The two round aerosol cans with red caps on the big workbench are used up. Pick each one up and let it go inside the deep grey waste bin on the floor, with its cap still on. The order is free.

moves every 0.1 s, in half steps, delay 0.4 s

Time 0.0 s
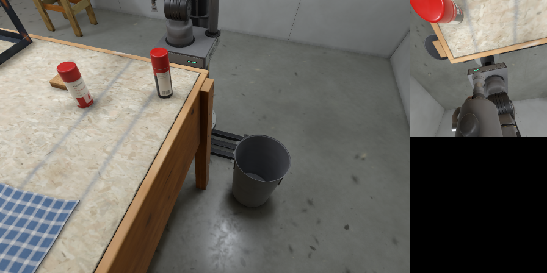C552 R457603477500600500405500530040e471552563

hold
R502500485500498500500
R507502459500492500500
R511502428500486500500
R514502404500482500500
R517504393500480500500
R518504391500480500500
R515504403499482499500
R513504424497486500500
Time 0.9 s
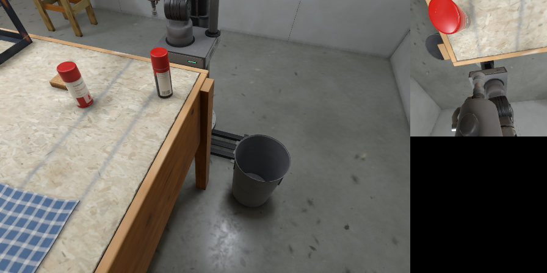C552 R458604468500600500403500524040e470552554

R508500455499492501500
R502500482
hold
hold
R500502503499500499460
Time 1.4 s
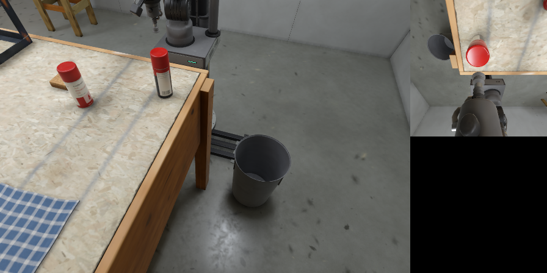C552 R462605440500600500400500507040e467557528

R499520501
R499542499
R499560499
R500566500
R499554501
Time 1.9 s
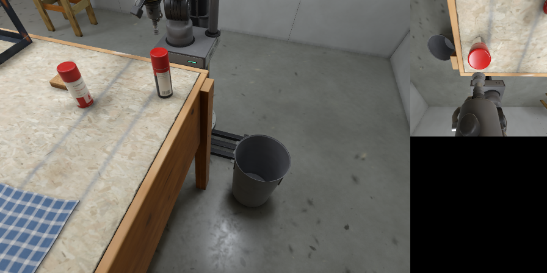C552 R463605439500600500400500506040e467558526

R500538500
R500526500
R500518500
hold
hold
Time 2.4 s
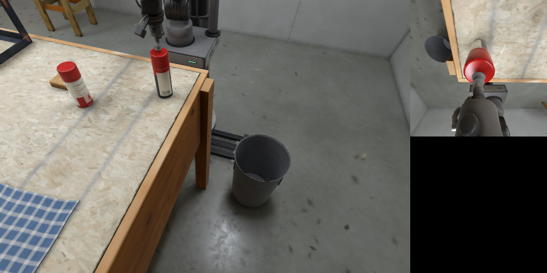C552 R462620439500600500400500506000e466558525

R499496501
R500482503
R501460507
R504444513499498501500
R512444516499490501500
R520456520500482500500
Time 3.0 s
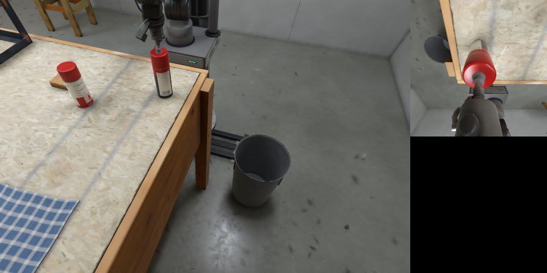C552 R462622439500600500400500506000e466558525

R522476515500480500500
R519490507500482500500
R513496502
R504498502
hold
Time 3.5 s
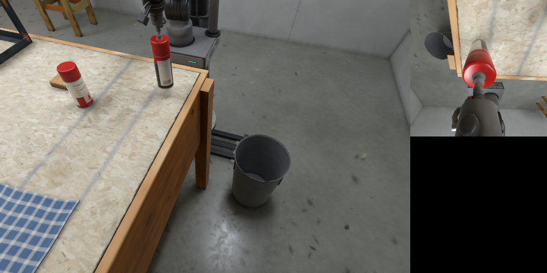C552 R465611443500600499400500499000e467556530

hold
hold
B500501501
B500506508
B500516521
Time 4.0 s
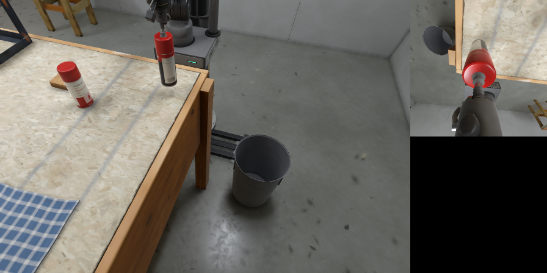C552 R467610444500600499400500491000e468556531

B500528536
B501538549
B503546560
B506552567
B509554570
B511554570
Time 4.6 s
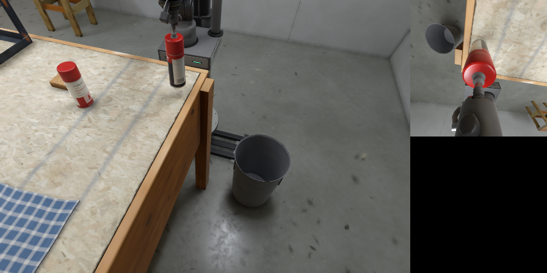C552 R481610442500600499401500485000e476556529

B513550567
B515544561
B514536551
B511527539
B508516525
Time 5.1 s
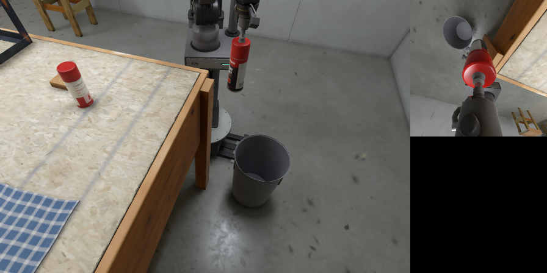C552 R534610437500600500407500464000e514556521

B504506510
hold
hold
hold
hold
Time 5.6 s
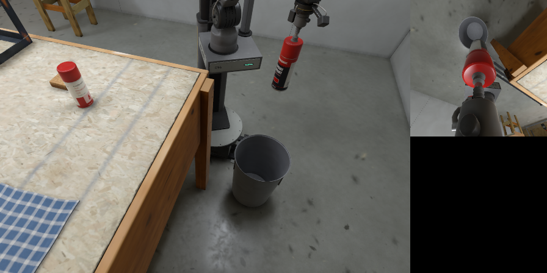C552 R581610439500600499416500445000e539556516

hold
hold
R500502500
R500510500e500514500
R500520500e500526500
R500530500e500534500
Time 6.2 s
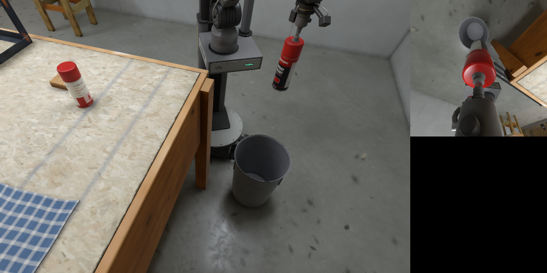C552 R580610439500600500416500445000e539556516

R500536500e500538500
R499544501e500540500
R499548501e500540500
R500542500e500540500
R500538500e500540500
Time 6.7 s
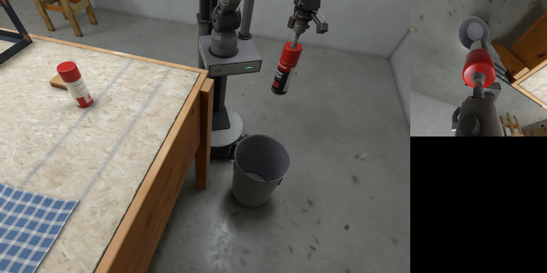C552 R580616439500600500416500445000e539561516

R500536500e500540500
R500538500e500540500
R500536500e500540500
R500538500e500540500
R500536500e500540500
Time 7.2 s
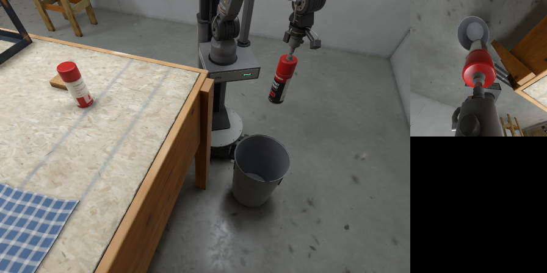C552 R580627439500600500416500445000e539572516

R500534500e500540500
R500536503e499540501
R500538503e499540501
R500538500e500540500
R500536500e501540499
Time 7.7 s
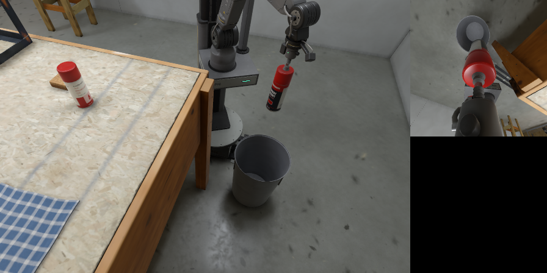C552 R580640439500600500416500445000e539583516

R500536500e500540500
R500538500e500540500
R500538500e500540500
R500536500e500540500
R500536500e500540500
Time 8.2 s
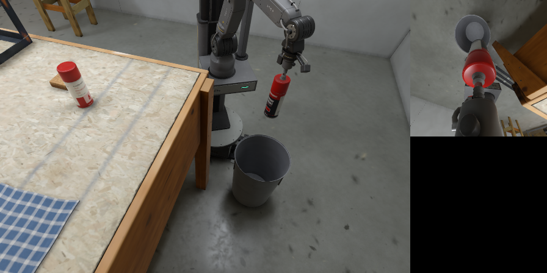C552 R580651439500600500416500445000e539594516

R500536500e500540500
R499536501e500540500
R499538501e500540500
R500536500e500540500
R500528500e500540500
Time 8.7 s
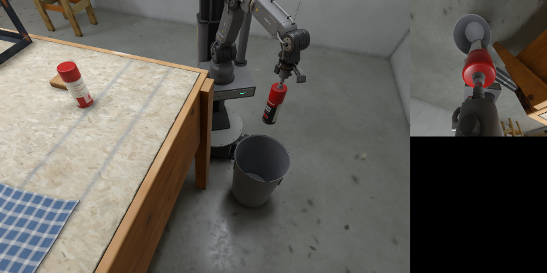C552 R580662439500600500416500445000e539605516

R500518500e501532501
R500508500e500518500
hold
hold
hold
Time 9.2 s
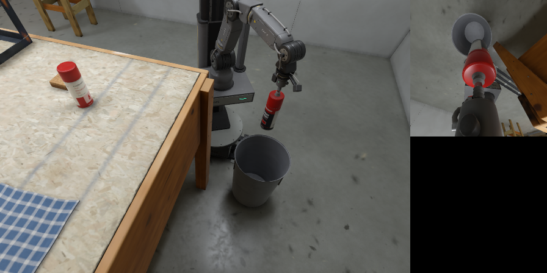C552 R580671439500600500416500445000e539616516

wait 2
R501526499
R503556497
R504580496
R506592497500498500500
R506600497
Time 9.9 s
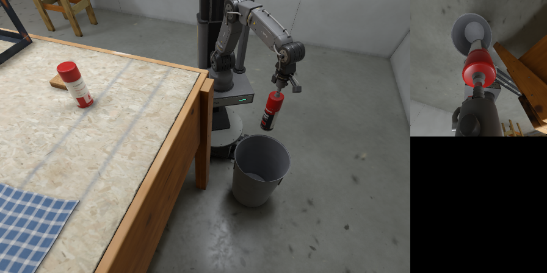C552 R580672439500600500416500445000e539618516

R504602496
R504602496500498500500
R506600495
R507600496
R506600497
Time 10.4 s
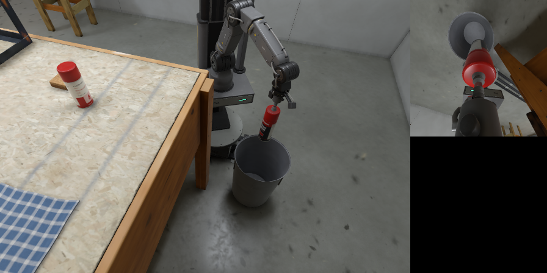C552 R582695438500600500417500445000e541620512

R503600497
R503600497500498500500
R501602499
R500602500
R500600500
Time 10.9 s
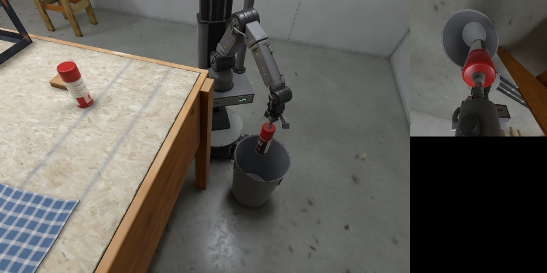C552 R583724437500600500417500444000e546626500

R500600500
R500600500
R500600500
R500602500
R500602500
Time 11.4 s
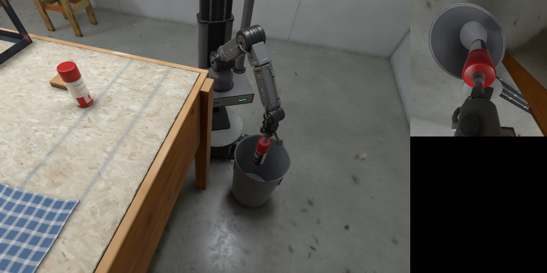C552 R583750436500600500418500443000e553638487

R500600500
R500600500
R500600500
R499600501
R499600501
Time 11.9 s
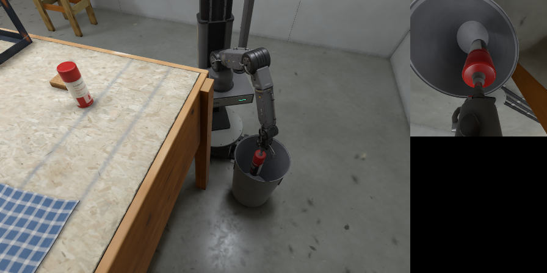C552 R584782436500600500418500443000e560657474

R500600500
R500600500
R500600500
R500600500
R500600500
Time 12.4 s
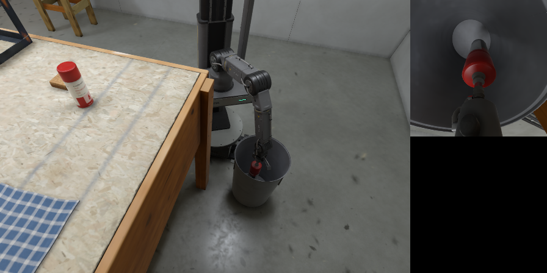C552 R583808436500600500418500443000e565681467

R500600500
R500598500
R500584500
R500564500
R501544499
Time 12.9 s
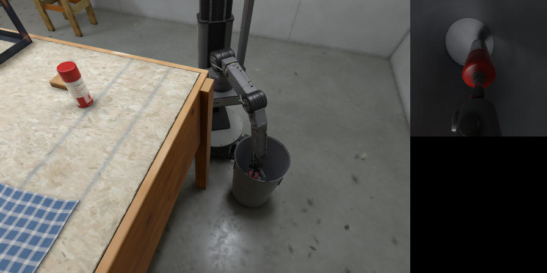C552 R583839436500600500418500443000e565710466

R501528499
R500512500
hold
hold
hold
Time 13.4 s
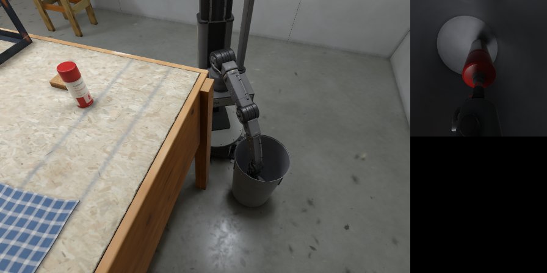C552 R584861436500600500418500443000e562735473

R500500500500500500530
hold
hold
hold
hold
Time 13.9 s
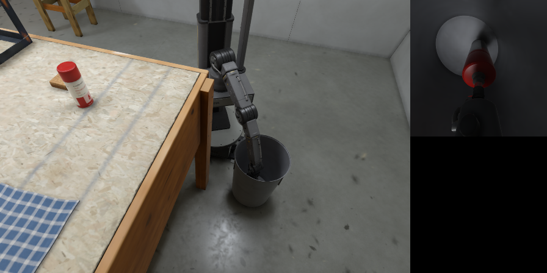C552 R584863436500600500418500443000e561738475

R500500500
R500496500
R500476500
R500452500
R500422500
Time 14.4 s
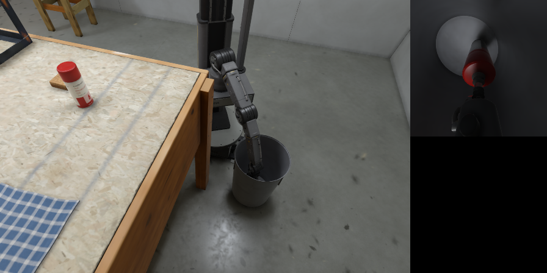C552 R584862436500600500418500443040e561738475

R500400500
R500390500
R500390500
R501390499
R501390499
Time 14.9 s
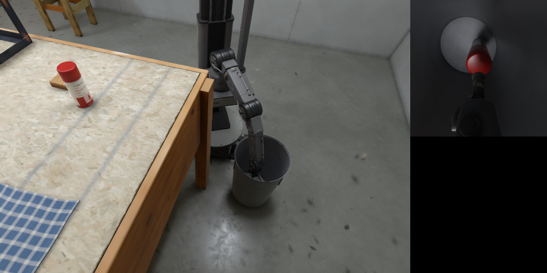C552 R584849436500600499418500443040e564724469

R500390500
R500390500
R501390499
R501390499
R500390500
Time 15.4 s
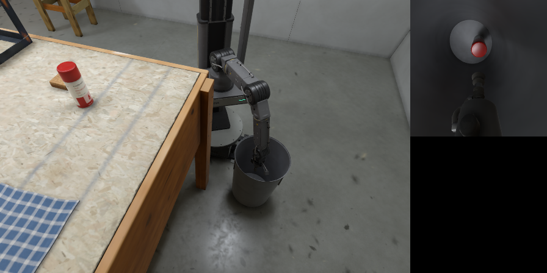C552 R584819436500600499418500443040e566692466

R500392500
R503392495
R506392489500502500500
R508394482
R511394474499502499500
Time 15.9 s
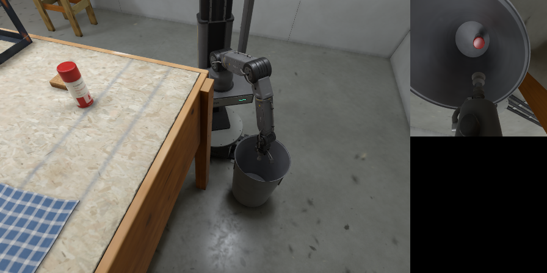C552 R584788436500600499418500443040e562664471

R516396467496504498500
R518398466495504497500
R518398466496504498500
R516398464496504498500
R518398463497504497500
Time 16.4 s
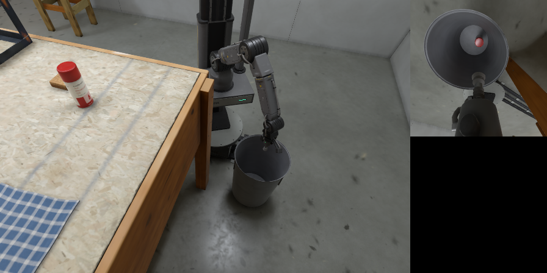C552 R586758431501600498417500445040e556645481

R518398463496504496500
R518398463495504497500
R519398464496504498500
R519398464496504498500
R516398464495504497500
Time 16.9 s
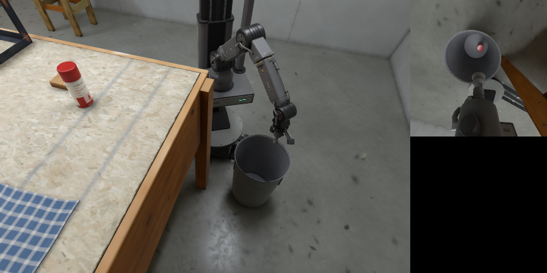C552 R591730421504600494415500448040e552636489

R516398464495504497500
R516400464496504498500
R518400463496504498500
R516402464496504498500
R514420471497502497500
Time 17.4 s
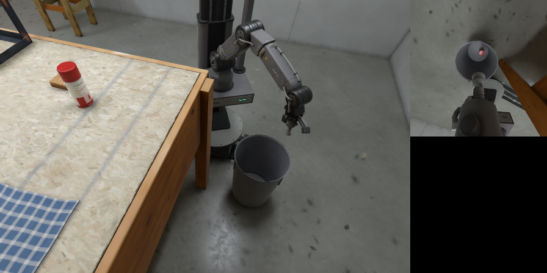C552 R596701411506599489413500451040e551633492

R511442479497502497500
R506468489
hold
hold
hold
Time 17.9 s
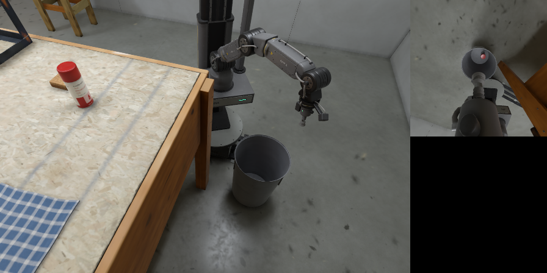C552 R600677403507599486411500454040e555639487

R500500500
R500496500
R500486500e500486500
R500478500e500472500
R500468500e499464501
R500462500e500462500
R500454500e501462499
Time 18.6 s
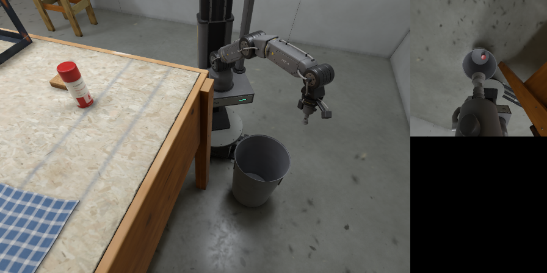C552 R600673402508599485411500454040e556641485

R500450500e503464497
R500454500e501462499
R500460500e500460500
R500462500e500460500
R500460500e500460500
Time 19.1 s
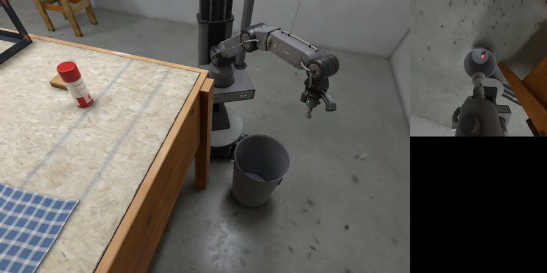C552 R600663402508599485411500454040e556632485

R500460500e500460500
R500460500e500460500
R500462500e500460500
R500462500e500460500
R500460500e500460500
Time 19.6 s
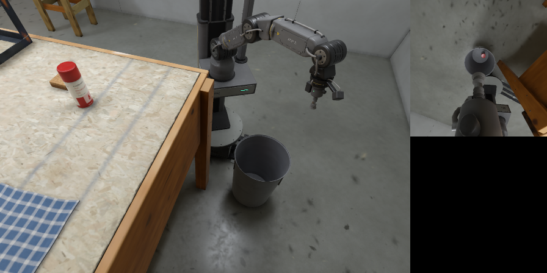C552 R600651402508599485411500454040e556622485

R500460500e500460500
R500462500e500460500
R500462500e500460500
R500462500e500460500
R500460500e500460500
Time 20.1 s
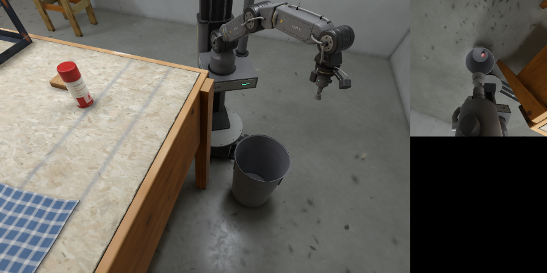C552 R600642402508599485411500454040e556611485

R500460500e500460500
R500462500e500460500
R500460500e500460500
R500460500e500460500
R500460500e500460500
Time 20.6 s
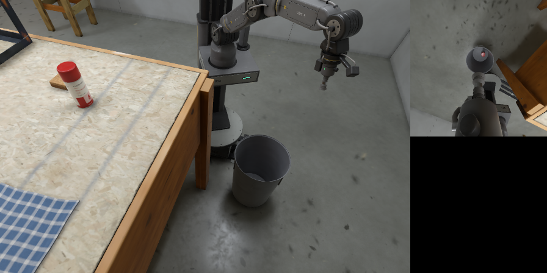C552 R600631402508599485411500454040e556600485

R500460500e500460500
R500462500e500460500
R500468500e499458501
R500476500e499460501
R500484500e499476501
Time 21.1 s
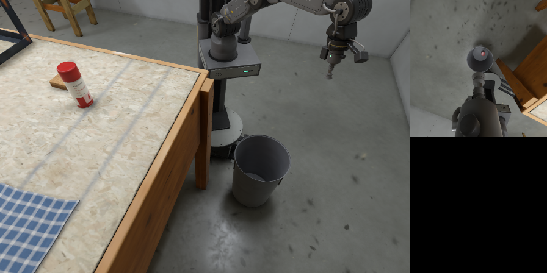C552 R600619402508599485411500454040e556588485

Re500492500
hold
hold
hold
B499498497
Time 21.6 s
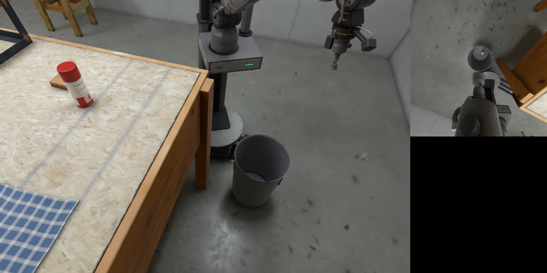C552 R600611402508599485411500454040e556578485

B496493489
B493487478
B490480467
B487474456
B485468447
B484462440
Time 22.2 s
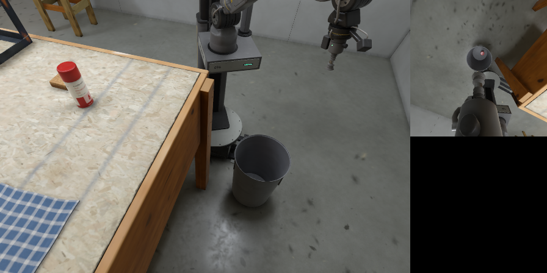C552 R597611401507599485410500456040e554579485

R499500499 B484457434
B485452429
B486449425
B489447423
B493445422
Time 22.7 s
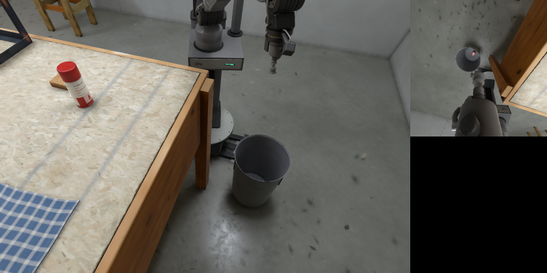C552 R553611396505599484404500472040e525579486

B496446424
B499449427
B502452431
B504457437
B505463444
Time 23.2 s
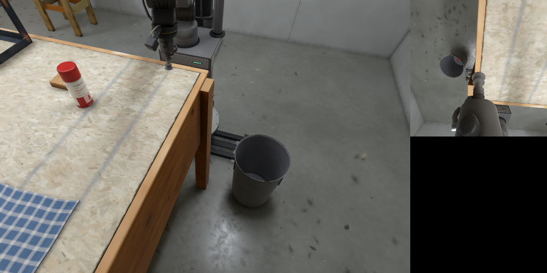C552 R476611399500599483400500500040e475579493

B506469453
B506476463
B505483473
B504490483
hold
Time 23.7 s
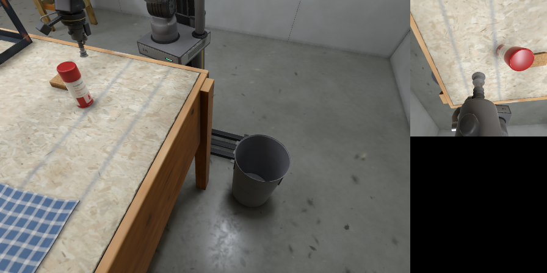C552 R409611414496599484403500526040e432579505

hold
hold
hold
hold
hold
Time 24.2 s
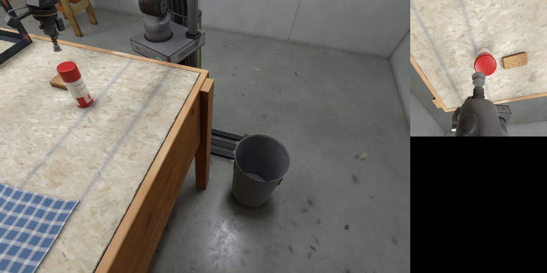C552 R386611421494599484406500534040e417579510

hold
R499502501501500499460
R494516508507502496500
R488534513514502495500
R485554516519504494500
R488564516519504494500
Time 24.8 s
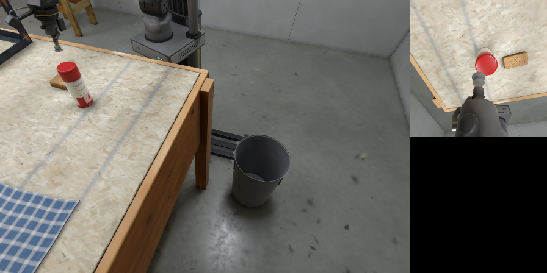C552 R386611421494599484406500534040e417579510

R492556512512502495500
R497542505
R500530500
R501520499
R500510500
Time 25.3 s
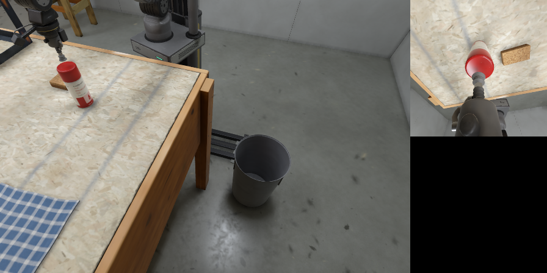C552 R383623425499600498407500537000e415583507

hold
hold
R500496500
R501482504
R506460513
R511446528
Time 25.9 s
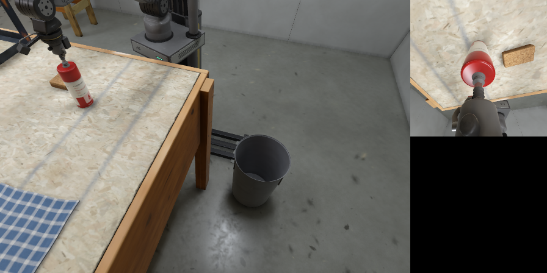C552 R383628425499600498407500537000e414583508

R521452551
R531466574
R546476582500498500500
R558484571500496500500
R574490550501492499500
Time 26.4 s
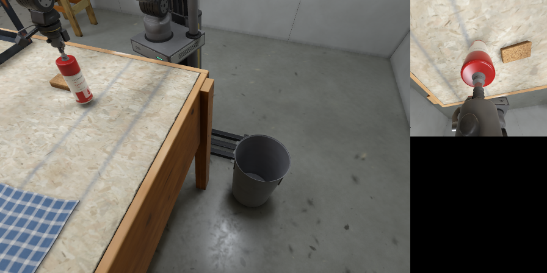C552 R384621428500600498407500537000e415579511

R586492533503490500500
R594494515503488500500
R593496505501488499500
R576498502501490499500
R557498500501492499500
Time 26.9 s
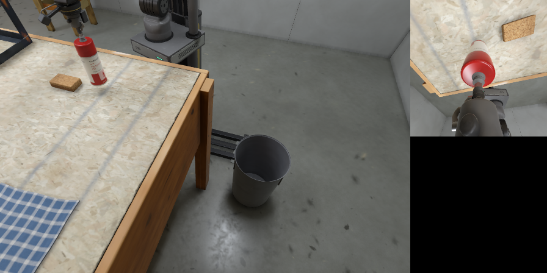C552 R398616447500600498406500534000e425561531

R530498500
hold
R500498500
hold
B499500501
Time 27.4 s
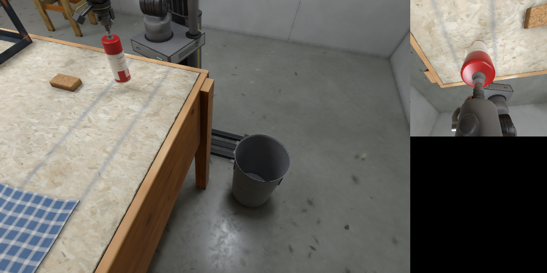C552 R419615449500600500403500525000e431558535

B498503506
B498509515
B495516526
B492522536
B492528546
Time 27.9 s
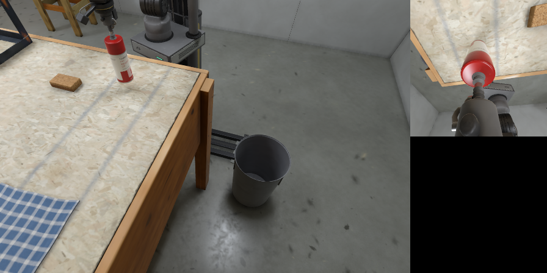C552 R422615449500600500403500524000e432558536

R501500499 B492533555
B491539562
B492544568
B494548573
B497550576
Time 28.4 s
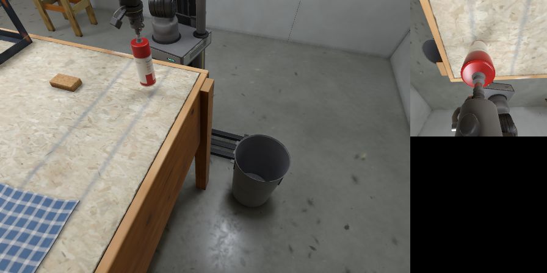C552 R450615443500600500401500511000e446558531

B500551577
B502551577
B505550576
B508547573
B510543569
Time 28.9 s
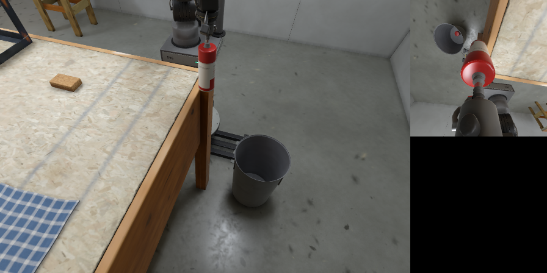C552 R505616438500600500401500487000e483558522

B512539563
B512533556
B511528547
B509521538
B507515528
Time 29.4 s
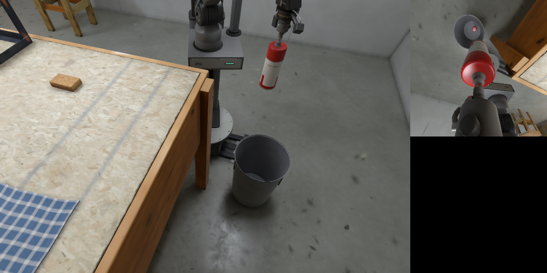C552 R572616442500600500410500457000e522558516

B505509517
B503504507
hold
hold
hold
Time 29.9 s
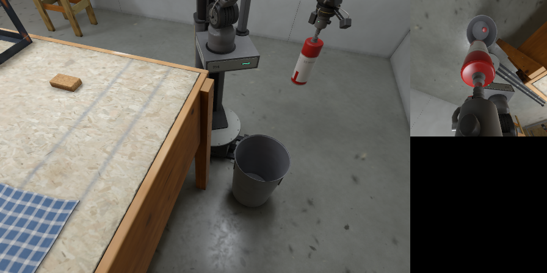C552 R602616449500600500417500444000e544558514

hold
hold
R500502500
R500510500e500512500
R500520500e500524500
R500526500e500532500
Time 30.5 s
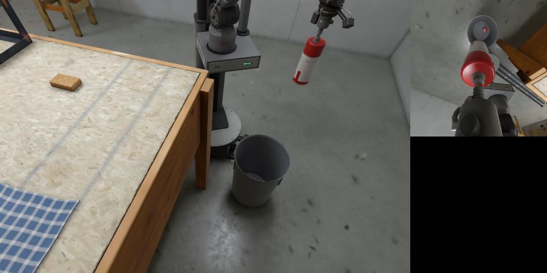C552 R603616449500600500418500443000e545558514

R500534500e500536500
R499542501e500540500
R499548501e500542500
R500546500e500542500
R500544500e500542500
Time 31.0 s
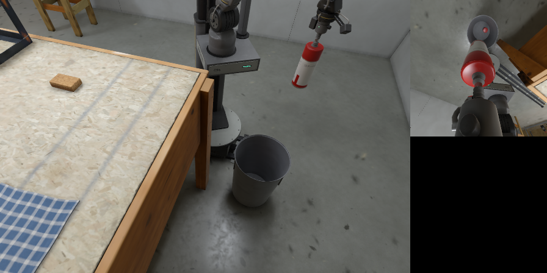C552 R603621449500600500418500443000e545563514

R500540500e500542500
R500538500e500542500
R500538500e500542500
R500540500e500542500
R500540500e500542500
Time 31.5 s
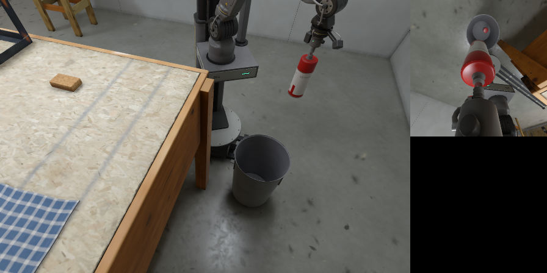C552 R603633449500600500418500443000e545574514

R500538500e500542500
R500540500e500542500
R500538500e500540500
R499536501e500540500
R499538501e499540501
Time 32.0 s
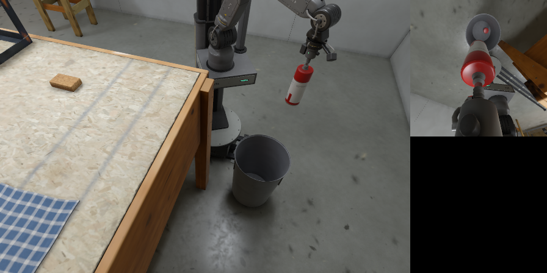C552 R603646449500600500418500443000e545586514

R500542500e500540500
R500538500e500540500
R500538500e500540500
R500536500e500540500
R500536500e500540500
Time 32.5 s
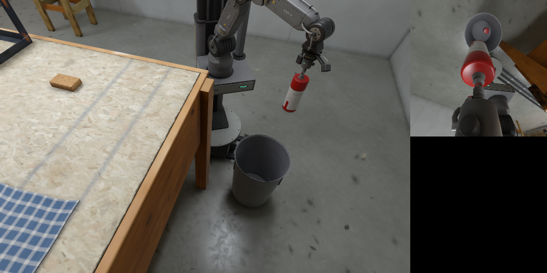C552 R603657449500600500418500443000e545597514

R501540501e500540500
R500538500e500540500
R500538500e500540500
R500536500e500540500
R500538500e500540500
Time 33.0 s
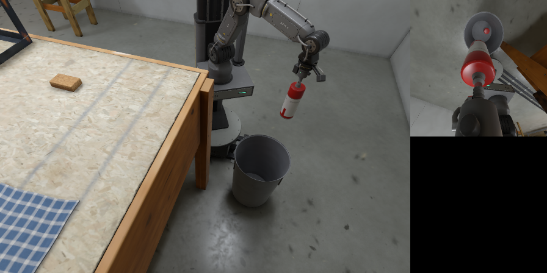C552 R603668449500600500418500443000e545608514

R499538501e500540500
R499536501e500540503
R500528500e500540503
R500518500e500532500
R500510500e500518500
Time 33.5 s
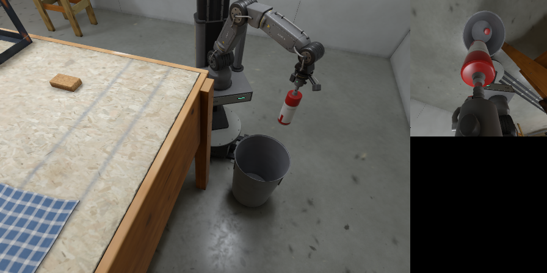C552 R603678449500600500418500443000e545619514

hold
hold
hold
hold
R500528500
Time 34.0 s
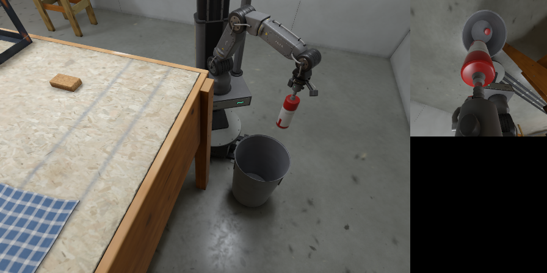C552 R603685449500600500418500443000e545628514

R500558503
R501582504
R501596504500498500500
R503604503
R501604504
R501604504
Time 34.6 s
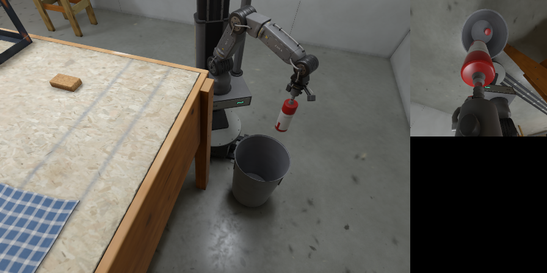C552 R603694449500600500418500443000e546629514

R503604503
R503604503500498500500
R501604504
R500604503
R500602500
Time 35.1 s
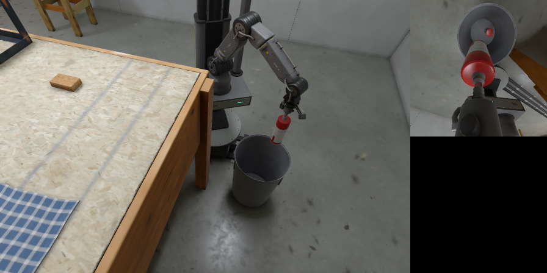C552 R604723450500600500418500443000e550632507

R500604500
R500604500
R500604500
R500602500
R499602501
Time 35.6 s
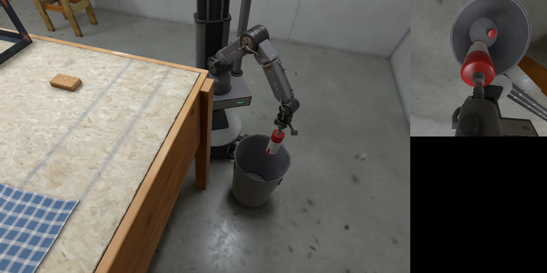C552 R604750451500600500419500442000e558642497

R499604501
R500604500
R500604500
R500604500
R501604501
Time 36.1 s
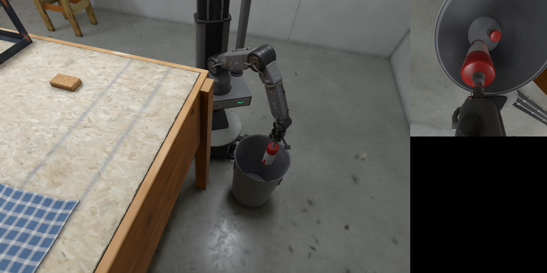C552 R604782451500600500419500442000e568658486

R501602501
R500602500
R499604499
R499604501
R499604501
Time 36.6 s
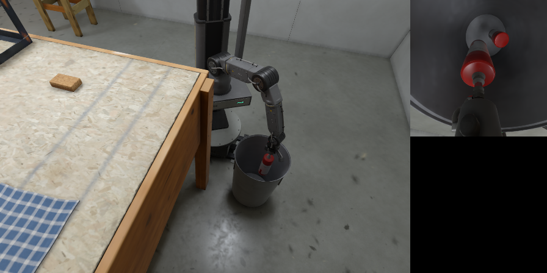C552 R604812451500600500419500442000e576682478

R500604500
R500602500
R500600500
R500586500
R500566500
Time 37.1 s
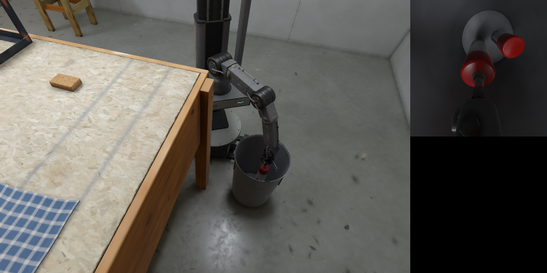C552 R604842451500600500419500442000e578710476

R501544499
R501528499
R501512499
R500504500
hold
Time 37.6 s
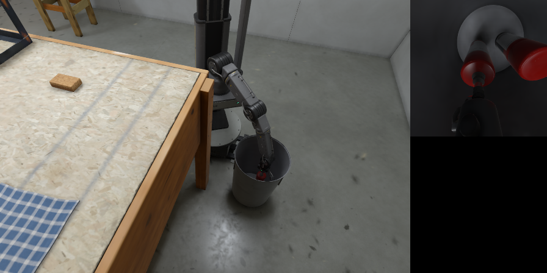C552 R604865451500600500419500442000e574738482

hold
R500498500500500500530
hold
hold
hold
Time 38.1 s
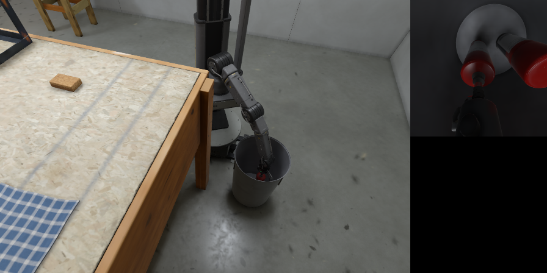C552 R604868451500600500419500442000e572744484

hold
hold
R500496500
R500478500
R500452500
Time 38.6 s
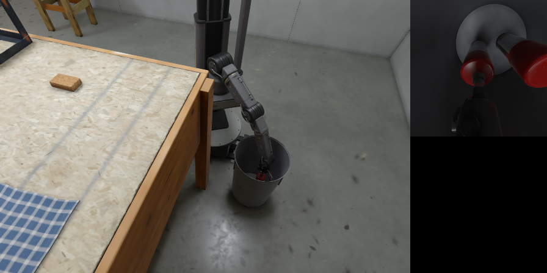C552 R604868451500600500419500442040e572744484

R500422500
R500402500
R500392500
R500390500
R500392500
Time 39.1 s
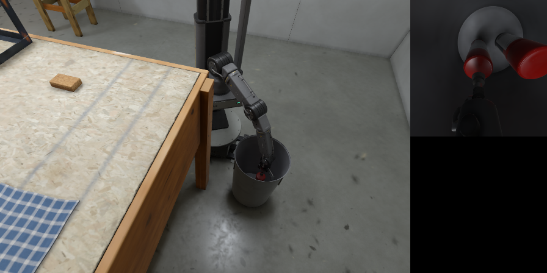C552 R604861451500600500419500442040e575737481

R500392500
R500392500
R500392500
R500392500
R500392500
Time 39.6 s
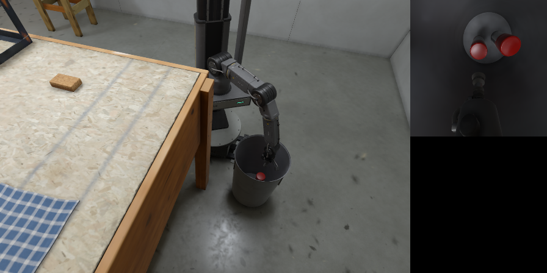C552 R604831451500600500419500442040e578705476

R500392500
R500392500
R500394500
R500396500
R500412500
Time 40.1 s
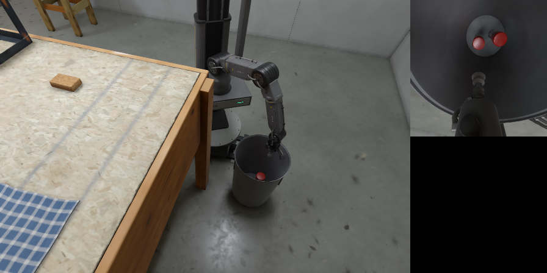C552 R604804451500600500419500442040e575677480

R500436500
R500466500
hold
hold
hold
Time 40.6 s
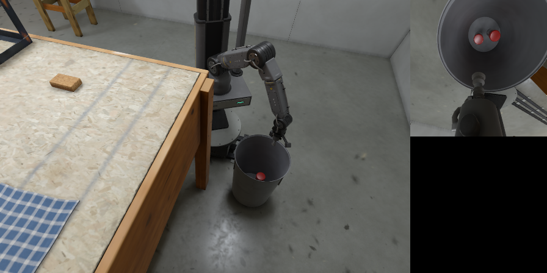C552 R604774451500600500419500442040e567656488

hold
hold
hold
hold
hold
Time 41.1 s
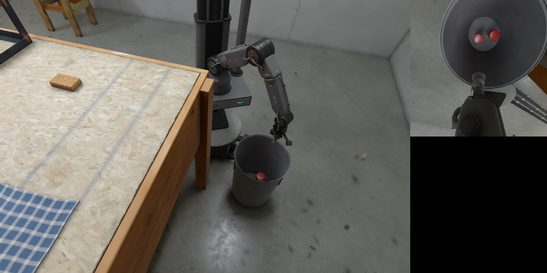C552 R604771451500600500419500442040e566653489

hold
hold
hold
hold
hold
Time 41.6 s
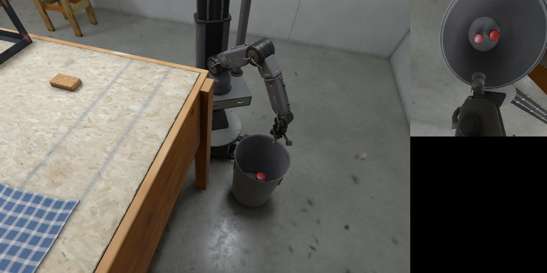C552 R604771451500600500419500442040e566653489

done
